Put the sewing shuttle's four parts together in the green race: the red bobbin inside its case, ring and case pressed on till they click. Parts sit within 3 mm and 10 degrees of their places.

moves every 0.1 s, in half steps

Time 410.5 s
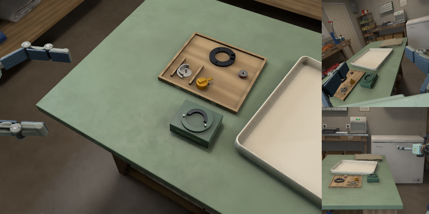C555 R459592327599507492492502400138e393502314

hold
hold
R502504501499504502500
R504510502498510504500
R504518505497514505500
R507526508496520507500e499518527
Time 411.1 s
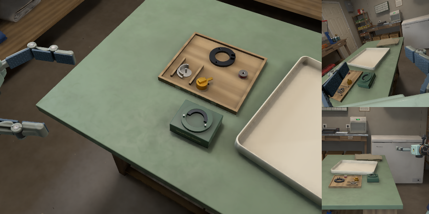C555 R460594328599509486485500401138e394503316

R510532510495524509500e499522534
R512538516496528511500e505526537
R514544519498530517500e510532540
R517550528499532518500e511534543
R522556535500532521500e514540549
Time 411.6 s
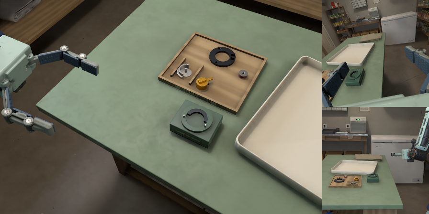C555 R464605332589519459459494409138e395511327

R529560546504530523500e518544551
R538562555508528523500e521548548
R545562564510524524500e524552548
R553560573514518524500e526552544
R563558580517514523500e530554542
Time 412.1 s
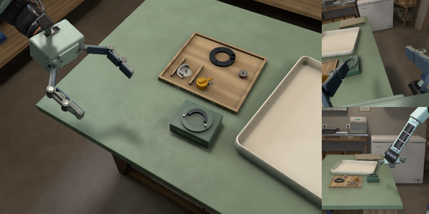C555 R475622348569539440439489422138e401526341

R569554586518508521500e532556538
R573548591520500518500e531556535
R576540594522496514500e529556530
R577534593520490513500e529554525
R573528591518486510500e532550520
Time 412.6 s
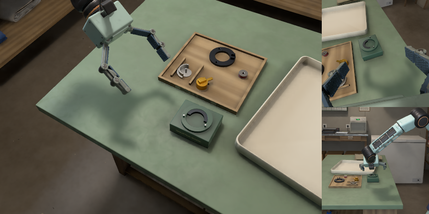C555 R495635373560559446438491422138e411543351

R567522585517484507500e527546517
R561516580515482506500e522544514
R552512572514482503500e518536510
R541510562512484502500e517530507
R533506552508484502500e513524505
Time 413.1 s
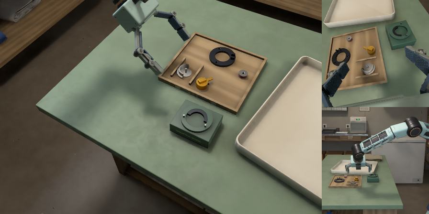C555 R510639393563568462450498413138e418556355

R523504540506486501500e511518506
R515504527504492500500e503510499
R508502514503494499500
hold
hold
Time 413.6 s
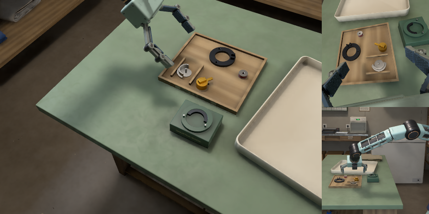C555 R514640400565569469457500410138e420559355

hold
hold
R502506501500502500460
R504512500500504500460
R505522498500504500460
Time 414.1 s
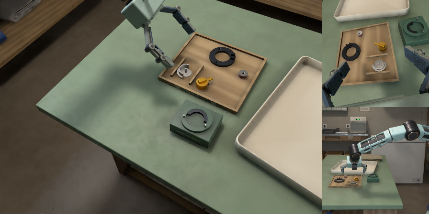C555 R514641400564569468456500410131e421560356

R507528499502502501460
R505534498500502500460
R504534500500502500460
R503534499500500500467
R503530499
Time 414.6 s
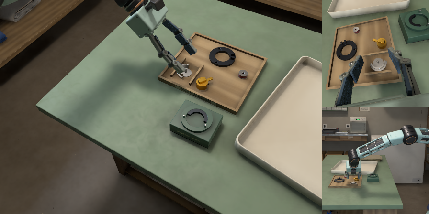C555 R516650399564570467454500411061e424567356

R500526500
R502522501
R500516500
R500512500
R499506502
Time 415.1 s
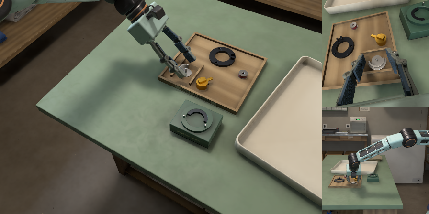C555 R516656399564569467454500411057e425571357

R500504500
hold
R500502500500500500476
R500500500
hold
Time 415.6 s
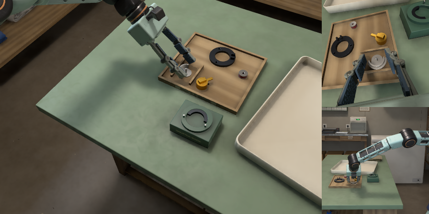C555 R516656399564570467454500411046e425571357

hold
hold
hold
hold
hold
R500480500
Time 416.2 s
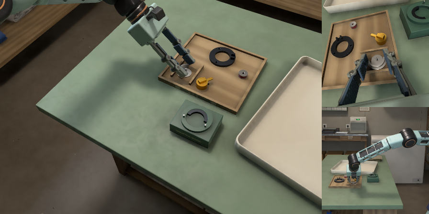C555 R516656399564570467454500411042e425571357

R501460498
R501442489500490500500
R503438474500478500500
R503446465500468500500
R503466461500464500500
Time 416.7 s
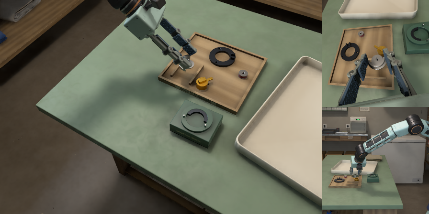C555 R517642394569570480472501404042e416551354

R504480459500464500500e456430476
R503484458500464500500
R503486458500464500500
R504490459498466499500
R504492459497466501500
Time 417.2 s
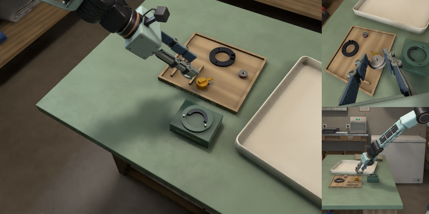C555 R518638382572570504506500400042e407535347

R503494461499464502500
R503494461500464500500
R503496461500464500500
R503498461500464500500
R505500457500464500500
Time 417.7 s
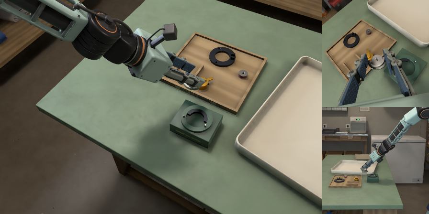C555 R519637372566570528540500408042e407529343

R504502459500464500500
R505502462500464500500e547492494
R506502460500464500500e557494492
R503504461499462502500e563502494
R502508460499462502500
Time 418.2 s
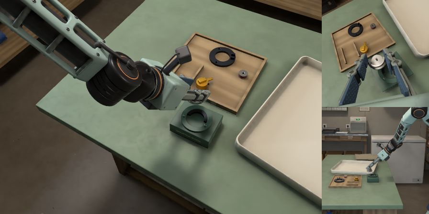C555 R520638360551570549569500428042e419528342

R503510461500464500500
R504512463502468501500
R504514468502472501500
R503518479500480500500
R501520487500488500500
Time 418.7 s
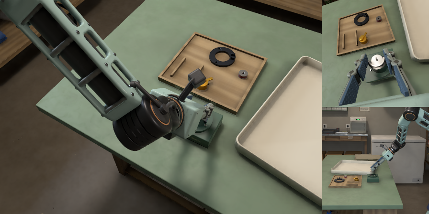C555 R520642352537570561585500447042e436533341

R499512493500494500500
hold
hold
hold
R500502500
R500506500
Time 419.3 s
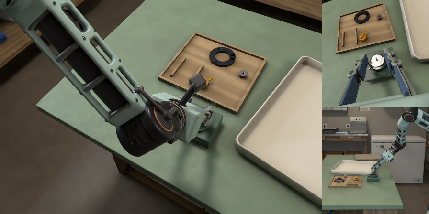C555 R520643351536570561586500449042e438535341

R501508498
R501510498
R501510498500498500500
R501508498
R500508500
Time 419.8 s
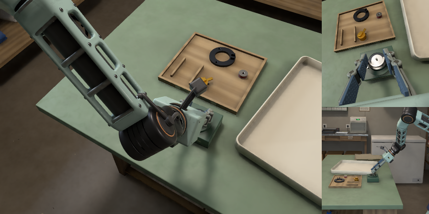C555 R521646351536570562586500449042e440537342

R500508500
R500508500
R500508500
R500506500
R500506500
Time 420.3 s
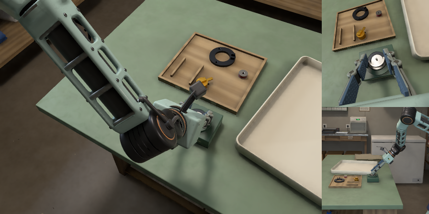C555 R521648351536570562586500449042e441539342

R500506500
R500506500
R500506500
R500508500
R500506500
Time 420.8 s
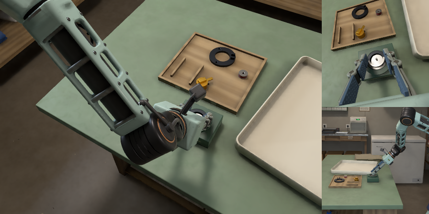C555 R521650351536570562586500450042e441540343

R500504500
hold
hold
R500500500500500500500
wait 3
R500500500500500500515
R500500500500500500512
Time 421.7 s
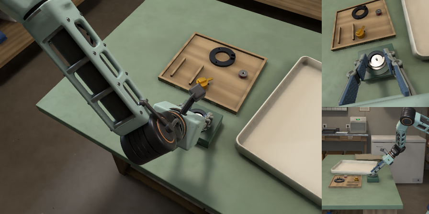C555 R521650351536570562586500450048e441540343

hold
hold
hold
hold
R500484500
R504466505500502500540
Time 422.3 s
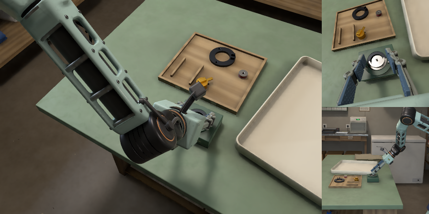C555 R521648351536570562586500449055e441539343

R525462530501512498540
R549468559503522499540
R563478576503528499532
R568488579504532497500
R568496579502532496500
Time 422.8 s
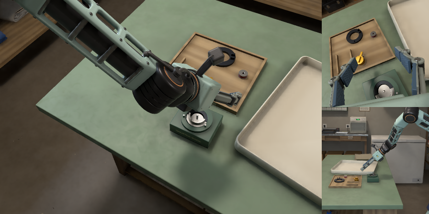C555 R536642368550568553573501431099e435536343

R567500581502532496500
R567504578503532495500
R568508576503532495500
R560514570502528496500
R550518558502522496500
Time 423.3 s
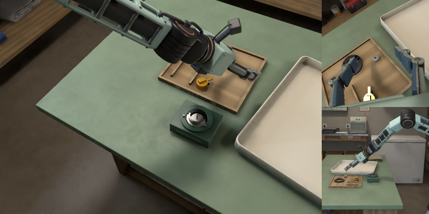C555 R553644388565566539551500414099e438544346

R535522540502516496500
R520522522501510498500
R509514509
hold
R500502500501500498500
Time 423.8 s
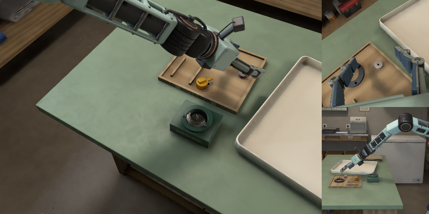C555 R557647393568565535546500411099e442549347

hold
hold
R500504500500500500460
R500514500500500500460
R501522503500500500460
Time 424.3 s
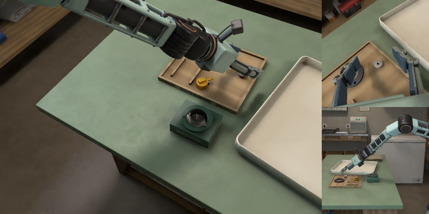C555 R557649393568564535546500411082e441552348

R501528503500500500460
R500530500500500500465
R500530500
R500524500
R500518500
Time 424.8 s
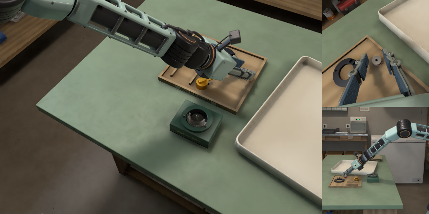C555 R557657393568564535546500411040e441559350

R500512500
R500508500
hold
hold
R500500500500500500476
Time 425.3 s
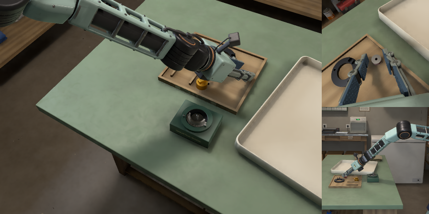C555 R557658393568564535546500411040e440561351

hold
hold
hold
hold
hold
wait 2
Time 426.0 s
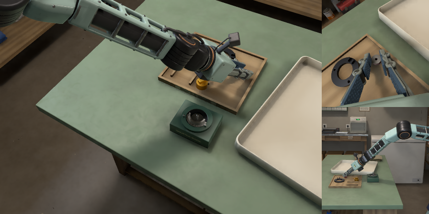C555 R557658393568564535546500411024e440561351

R500482500
R497462496
R489442487500498500500
R477430476500494500500
R460436457500490500500
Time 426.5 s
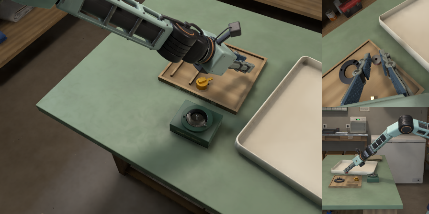C555 R555647390568564537548500412024e437550349

R447452439499488502500
R440468430500486500500
R438480427500486500500
R436490426500486500500
R436496426499484502500
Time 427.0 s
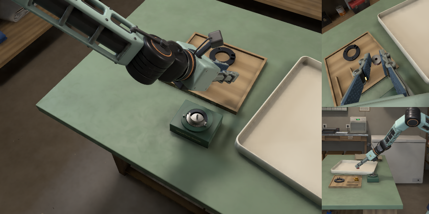C555 R539638372563564545558500419024e424540348

R436504426499484502500
R437510428499486502500
R444516435500488500500
R456522448500488500500
R473526467
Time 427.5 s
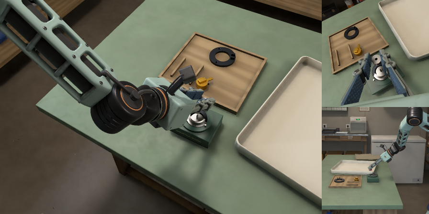C555 R523640354556564552568500427024e422539348

R486524481499496502500
R493516492
hold
hold
hold
R500502500
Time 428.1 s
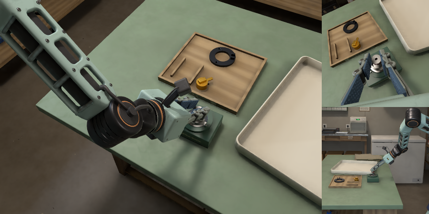C555 R521644352555565553569500428024e424542349

R500504500
R500508500
R499508502
R499508502
R500508500
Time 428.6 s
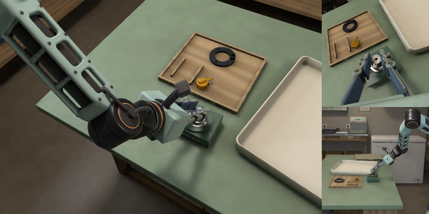C555 R521646352555565553569500428024e424543350

R500508500
R500506500
R500506500
R500506500
R500506500
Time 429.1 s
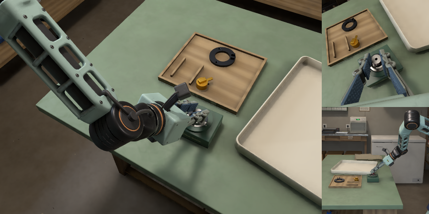C555 R521647352555565553569500428024e425545351

R500506500
hold
hold
hold
R501500498500500500516
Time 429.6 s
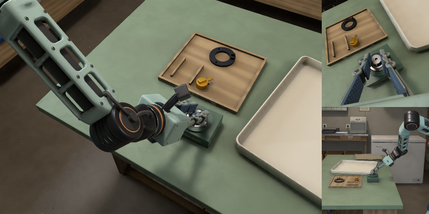C555 R521648352555565553569500428025e425546351

hold
R500500500
hold
hold
hold
R500482500
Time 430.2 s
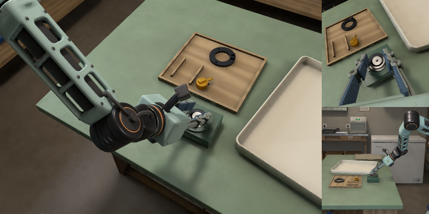C555 R521648352555565553569500428040e425546351

R503464506500502500540
R514460537500508500540
R527468572500516500540
R536478593500522500540
R537488598500524500540
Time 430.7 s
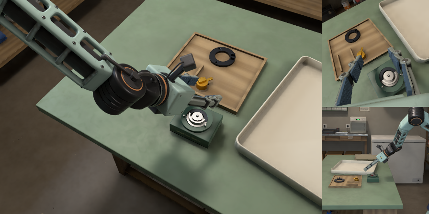C555 R526640365560565547561500421076e418538348

R537496598500524500530
R539500599501524498500
R539504599501524498500
R538508601500524500500
R537512598500524500500
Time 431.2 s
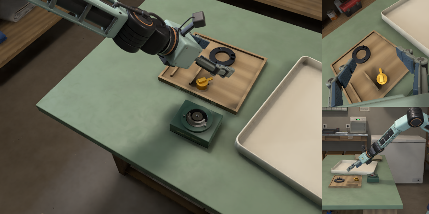C555 R537640392569565532542500409105e421541349

R536518595500522500500
R531526584500520500500
R529528568501516498500
R519532545503510499500
R508530523502504501500
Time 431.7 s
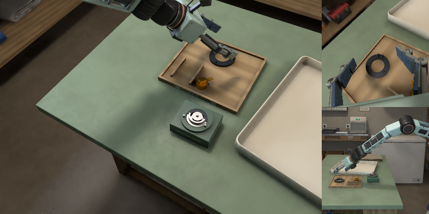C555 R545647412574564520526500403105e435554351

R502518508
hold
R500502500
hold
R500502500500500500488
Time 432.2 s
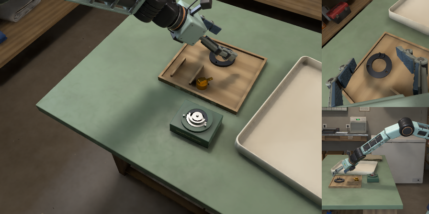C555 R545649413574565520526500403105e436556351

R500508500
R500514500
R502522501
R500526500
R500528500
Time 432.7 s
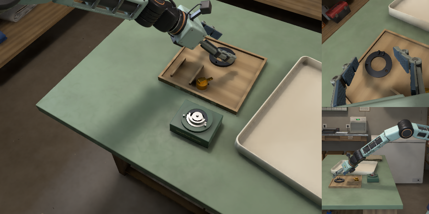C555 R545653413574565520526500403093e437560352

R500528500
R500522500
R500518500
R500510500
R501508498
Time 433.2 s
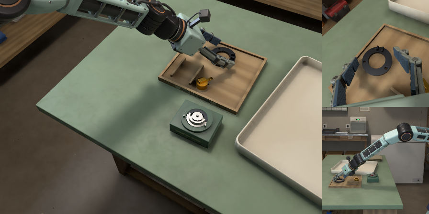C555 R545659413574565520526500403093e437564353

hold
hold
R500500500500500500476
hold
hold
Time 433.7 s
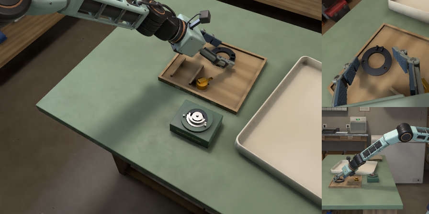C555 R545659413574565520526500403084e437565353

hold
R500500500
hold
hold
hold
R500480500
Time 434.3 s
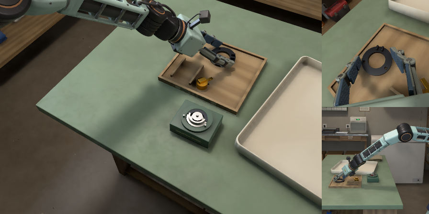C555 R545659413574564520526500403079e437565353

R499456497500498500500
R493434480501488498500
R485428462501476498500
R479442447500468500500
R477464439499464502500e474440485
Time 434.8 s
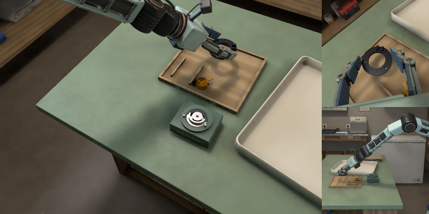C555 R542645406570564532541501409079e430548350

R478480436497462501500e484456487
R478482436498462499500e496466486
R476486436500462500500e509472484
R478490437500462500500e524476481
R478492436500462500500
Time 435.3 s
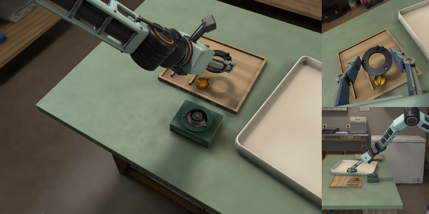C555 R536640388554564554571500429079e430538346

R479494438500462500500
R479496438500460500500
R478498437500460500500
R477500435500460500500
R477504435500462500500
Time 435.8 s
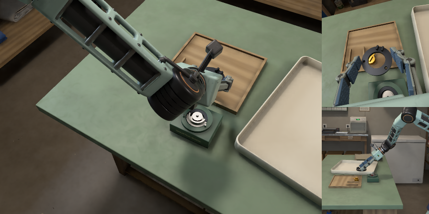C555 R529639371531565570591500459079e443536340

R478508436499462502500
R478510437500460500500
R482514442500464500500
R484518450500470500500
R487522461500476500500
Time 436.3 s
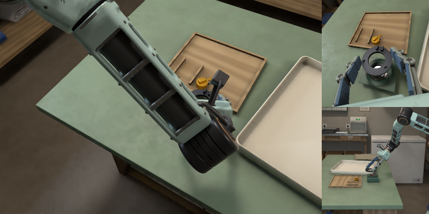C555 R523643355506565576600501491079e458542334

R492522477500486500500
R497514489500494500500
R499504497500498500500
hold
hold
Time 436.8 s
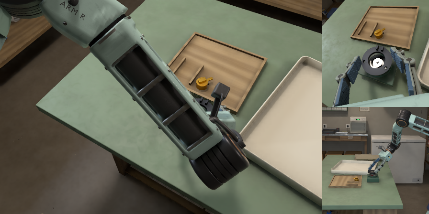C555 R522646351501565576600501498079e462545333

hold
R500502500
R498508499
R498510499
R498508499500498500500
R500508500e503514504
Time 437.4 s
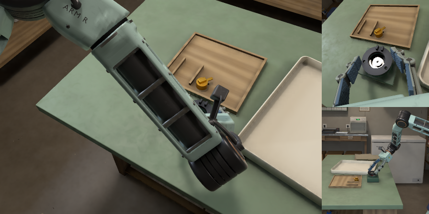C555 R521648351500565576600501499079e462546333

R500508500
R498506499
R498504499
R500506500
R500506500
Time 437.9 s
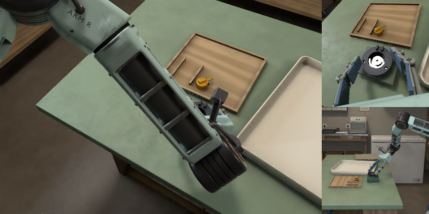C555 R521650352500565576600501499079e462548334

R501504498
R501504498
R500506500
R500506500
R501504498
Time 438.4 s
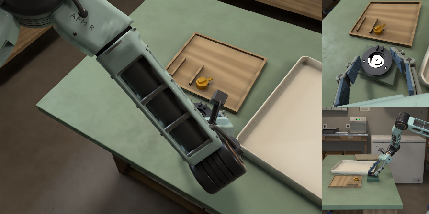C555 R521651352500565576600501499079e463549334

R501506498
R501508498500500500500
R501508498
R501510498
R500500500500500500500
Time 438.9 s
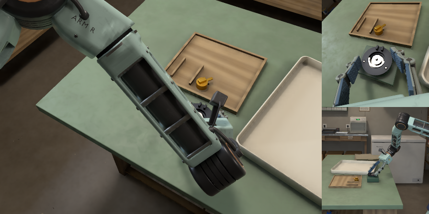C555 R521651352500564577600501499079e464550333

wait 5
R501498498
hold
hold
hold
hold
R501500498
hold
hold
R501502498498500499514
R501502498498500499513
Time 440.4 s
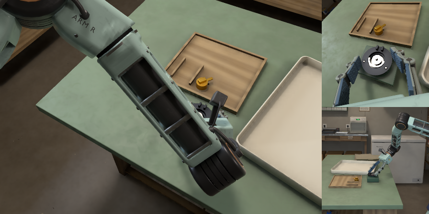C555 R521651351500564577600501499080e463549333

hold
R499500502
hold
hold
hold
R500480500
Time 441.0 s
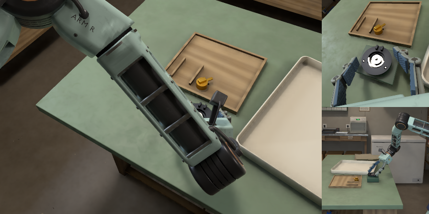C555 R521651351500565576600501499092e463549333

R501460503500502500507
R503454515500516500500
R503460531499528502500
R504470539500534500500
R505482537500536500500
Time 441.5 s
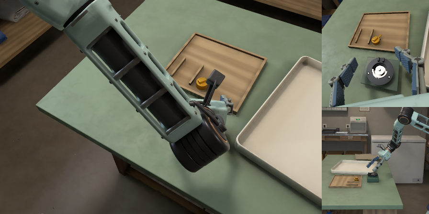C555 R522641357514565575598501481099e453538335

R505490537500538500500
R506492540500538500500
R506496540500538500500e435484523
R506496540500536500500e433490522
R506498540498536499500e435492519
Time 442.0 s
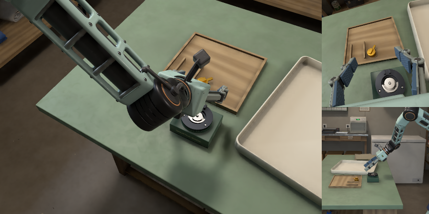C555 R524639368539564566586501449099e436533341

R505500537498538499500
R505502537500538500500
R505504537500538500500
R506506540498538499500
R504508539499536497500
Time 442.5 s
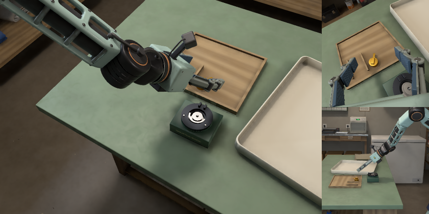C555 R526640378559565548562501422099e421533345

R503512536501532498500
R504514530500528500500
R505516521498522499500
R501518514498514499500
R500512504
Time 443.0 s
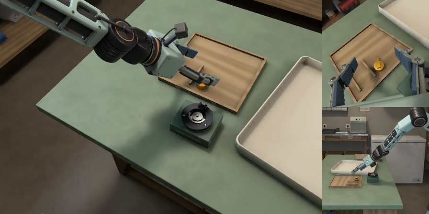C555 R527644385569565532542500409099e413540350

hold
R500500500
hold
hold
hold
R501502498500500500460
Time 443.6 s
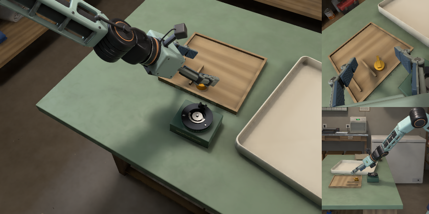C555 R527644385570564532542500409099e412541350

R501504498500500500460
R501510498500500500460
R500514500500498500460
R500520500500498500460
R500526500500500500460
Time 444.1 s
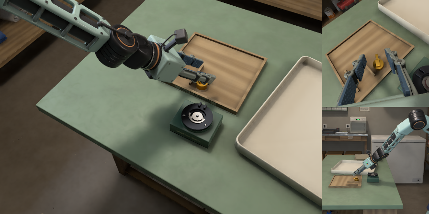C555 R527648385569564532543500410045e413544351

R500528500
R499526502
R500520500
R500514500
R500510500
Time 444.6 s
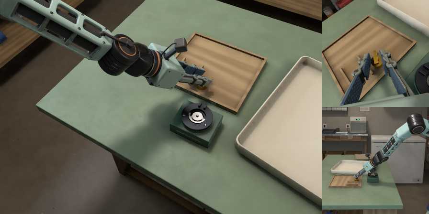C555 R527654385569564532542500409027e412550354

R500506500
hold
hold
R500500500500500500473
hold
hold
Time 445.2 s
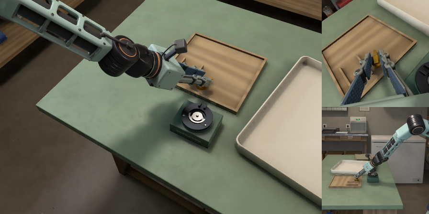C555 R527654385569564532542500409015e412551354

hold
hold
hold
hold
hold
R500482500
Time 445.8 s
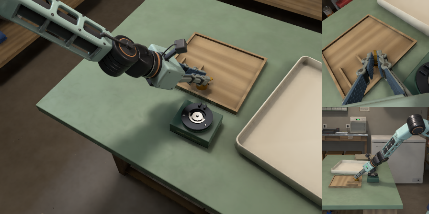C555 R527654385569564532542500409011e412551354

R499460497500498500500
R497438485500492500500
R497426469502484501500
R493436450502474501500e529420459
R491458438500468500500e540436460
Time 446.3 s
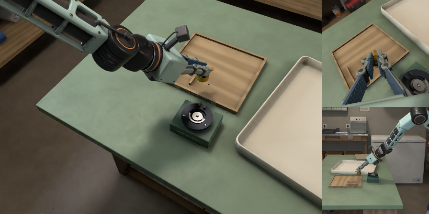C555 R526639379565564540553500415011e415534347

R491476433500464500500e550458468
R489486432500464500500
R489496430500464500500
R490504431500464500500
R490512440501466503500
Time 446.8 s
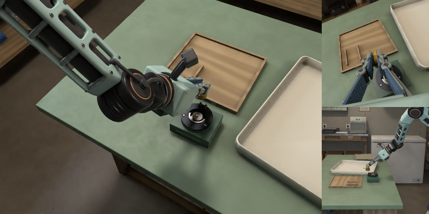C555 R523636360549564559577500436011e430528340

R492518448499472502500
R494522462500482500500
R496524477500488500500
R498516492
R499506497
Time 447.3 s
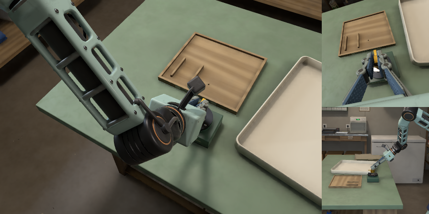C555 R521641352538564566587500450011e441533339

hold
hold
hold
R500504500
R500508500
R499508502
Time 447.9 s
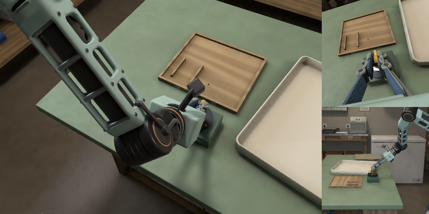C555 R521642351538565566586500450011e442534339

R499506502
R500506500
R503508499500502500500
R502508501
R500506500
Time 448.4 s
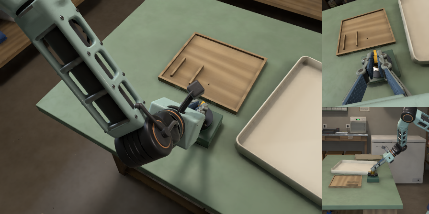C555 R521644352539565566586500449011e442536340

R498506499
R500506500
R500508500
R500508500
R500508500
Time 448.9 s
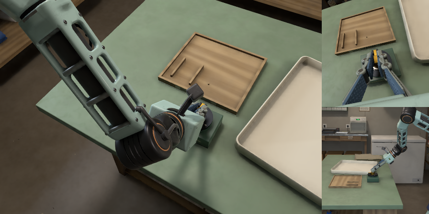C555 R521646352539565566586500449011e443537341

R500508500
R500508500
R500508500
R500506500
R500506500
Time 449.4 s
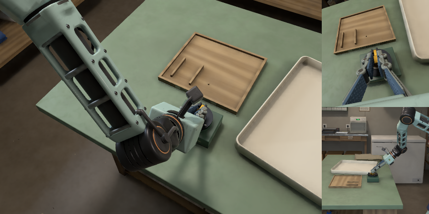C555 R521648352539564566586500449011e444539341

R500508500
R500510500
hold
R502502501
hold
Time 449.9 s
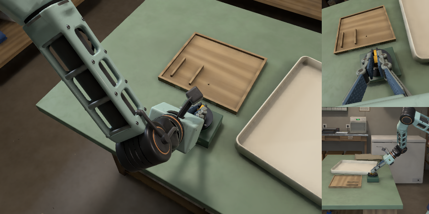C555 R521648352539564566586500449011e444539341

hold
R500502500
hold
hold
R500500500
R500498500
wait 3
R500502500
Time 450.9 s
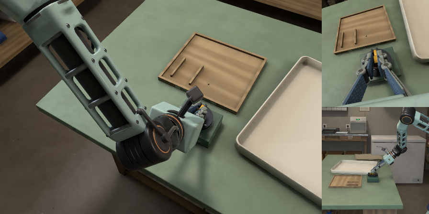C555 R521648352539565566586500449011e444539341

hold
hold
hold
hold
R500502500500500500515
hold
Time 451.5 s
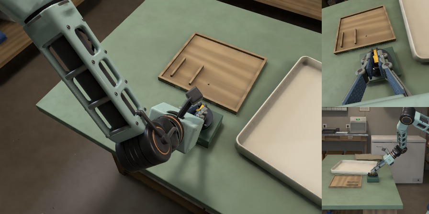C555 R521648352539564566586500449018e444539341

hold
hold
hold
hold
R500482500500500500540
R498460499500500500540
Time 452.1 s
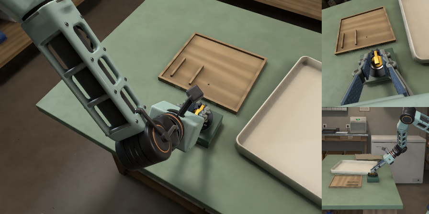C555 R521645352539564566586500449029e443538341

R491438491497500501540
R480424478499500502540
R465426460500498500534
R452440446
R452454446e472450468
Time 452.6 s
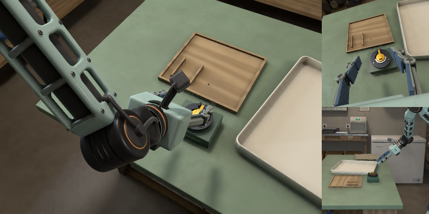C555 R512627342539565566586500449080e435520332

R459462454e477462471
R471474466
R480482475
R491492488
hold
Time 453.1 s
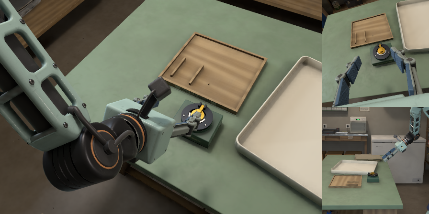C555 R506622335539565566586500450080e430513327

hold
hold
hold
hold
hold
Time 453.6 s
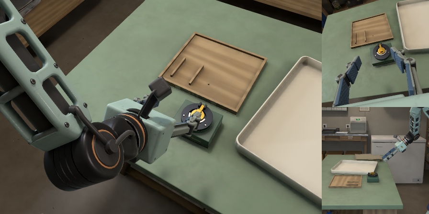C555 R506622335538565566586500450080e431513327

hold
hold
hold
hold
hold
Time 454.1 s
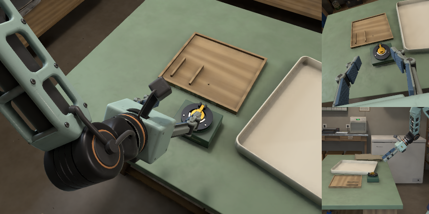C555 R506622335538565566586500450080e431513327

done
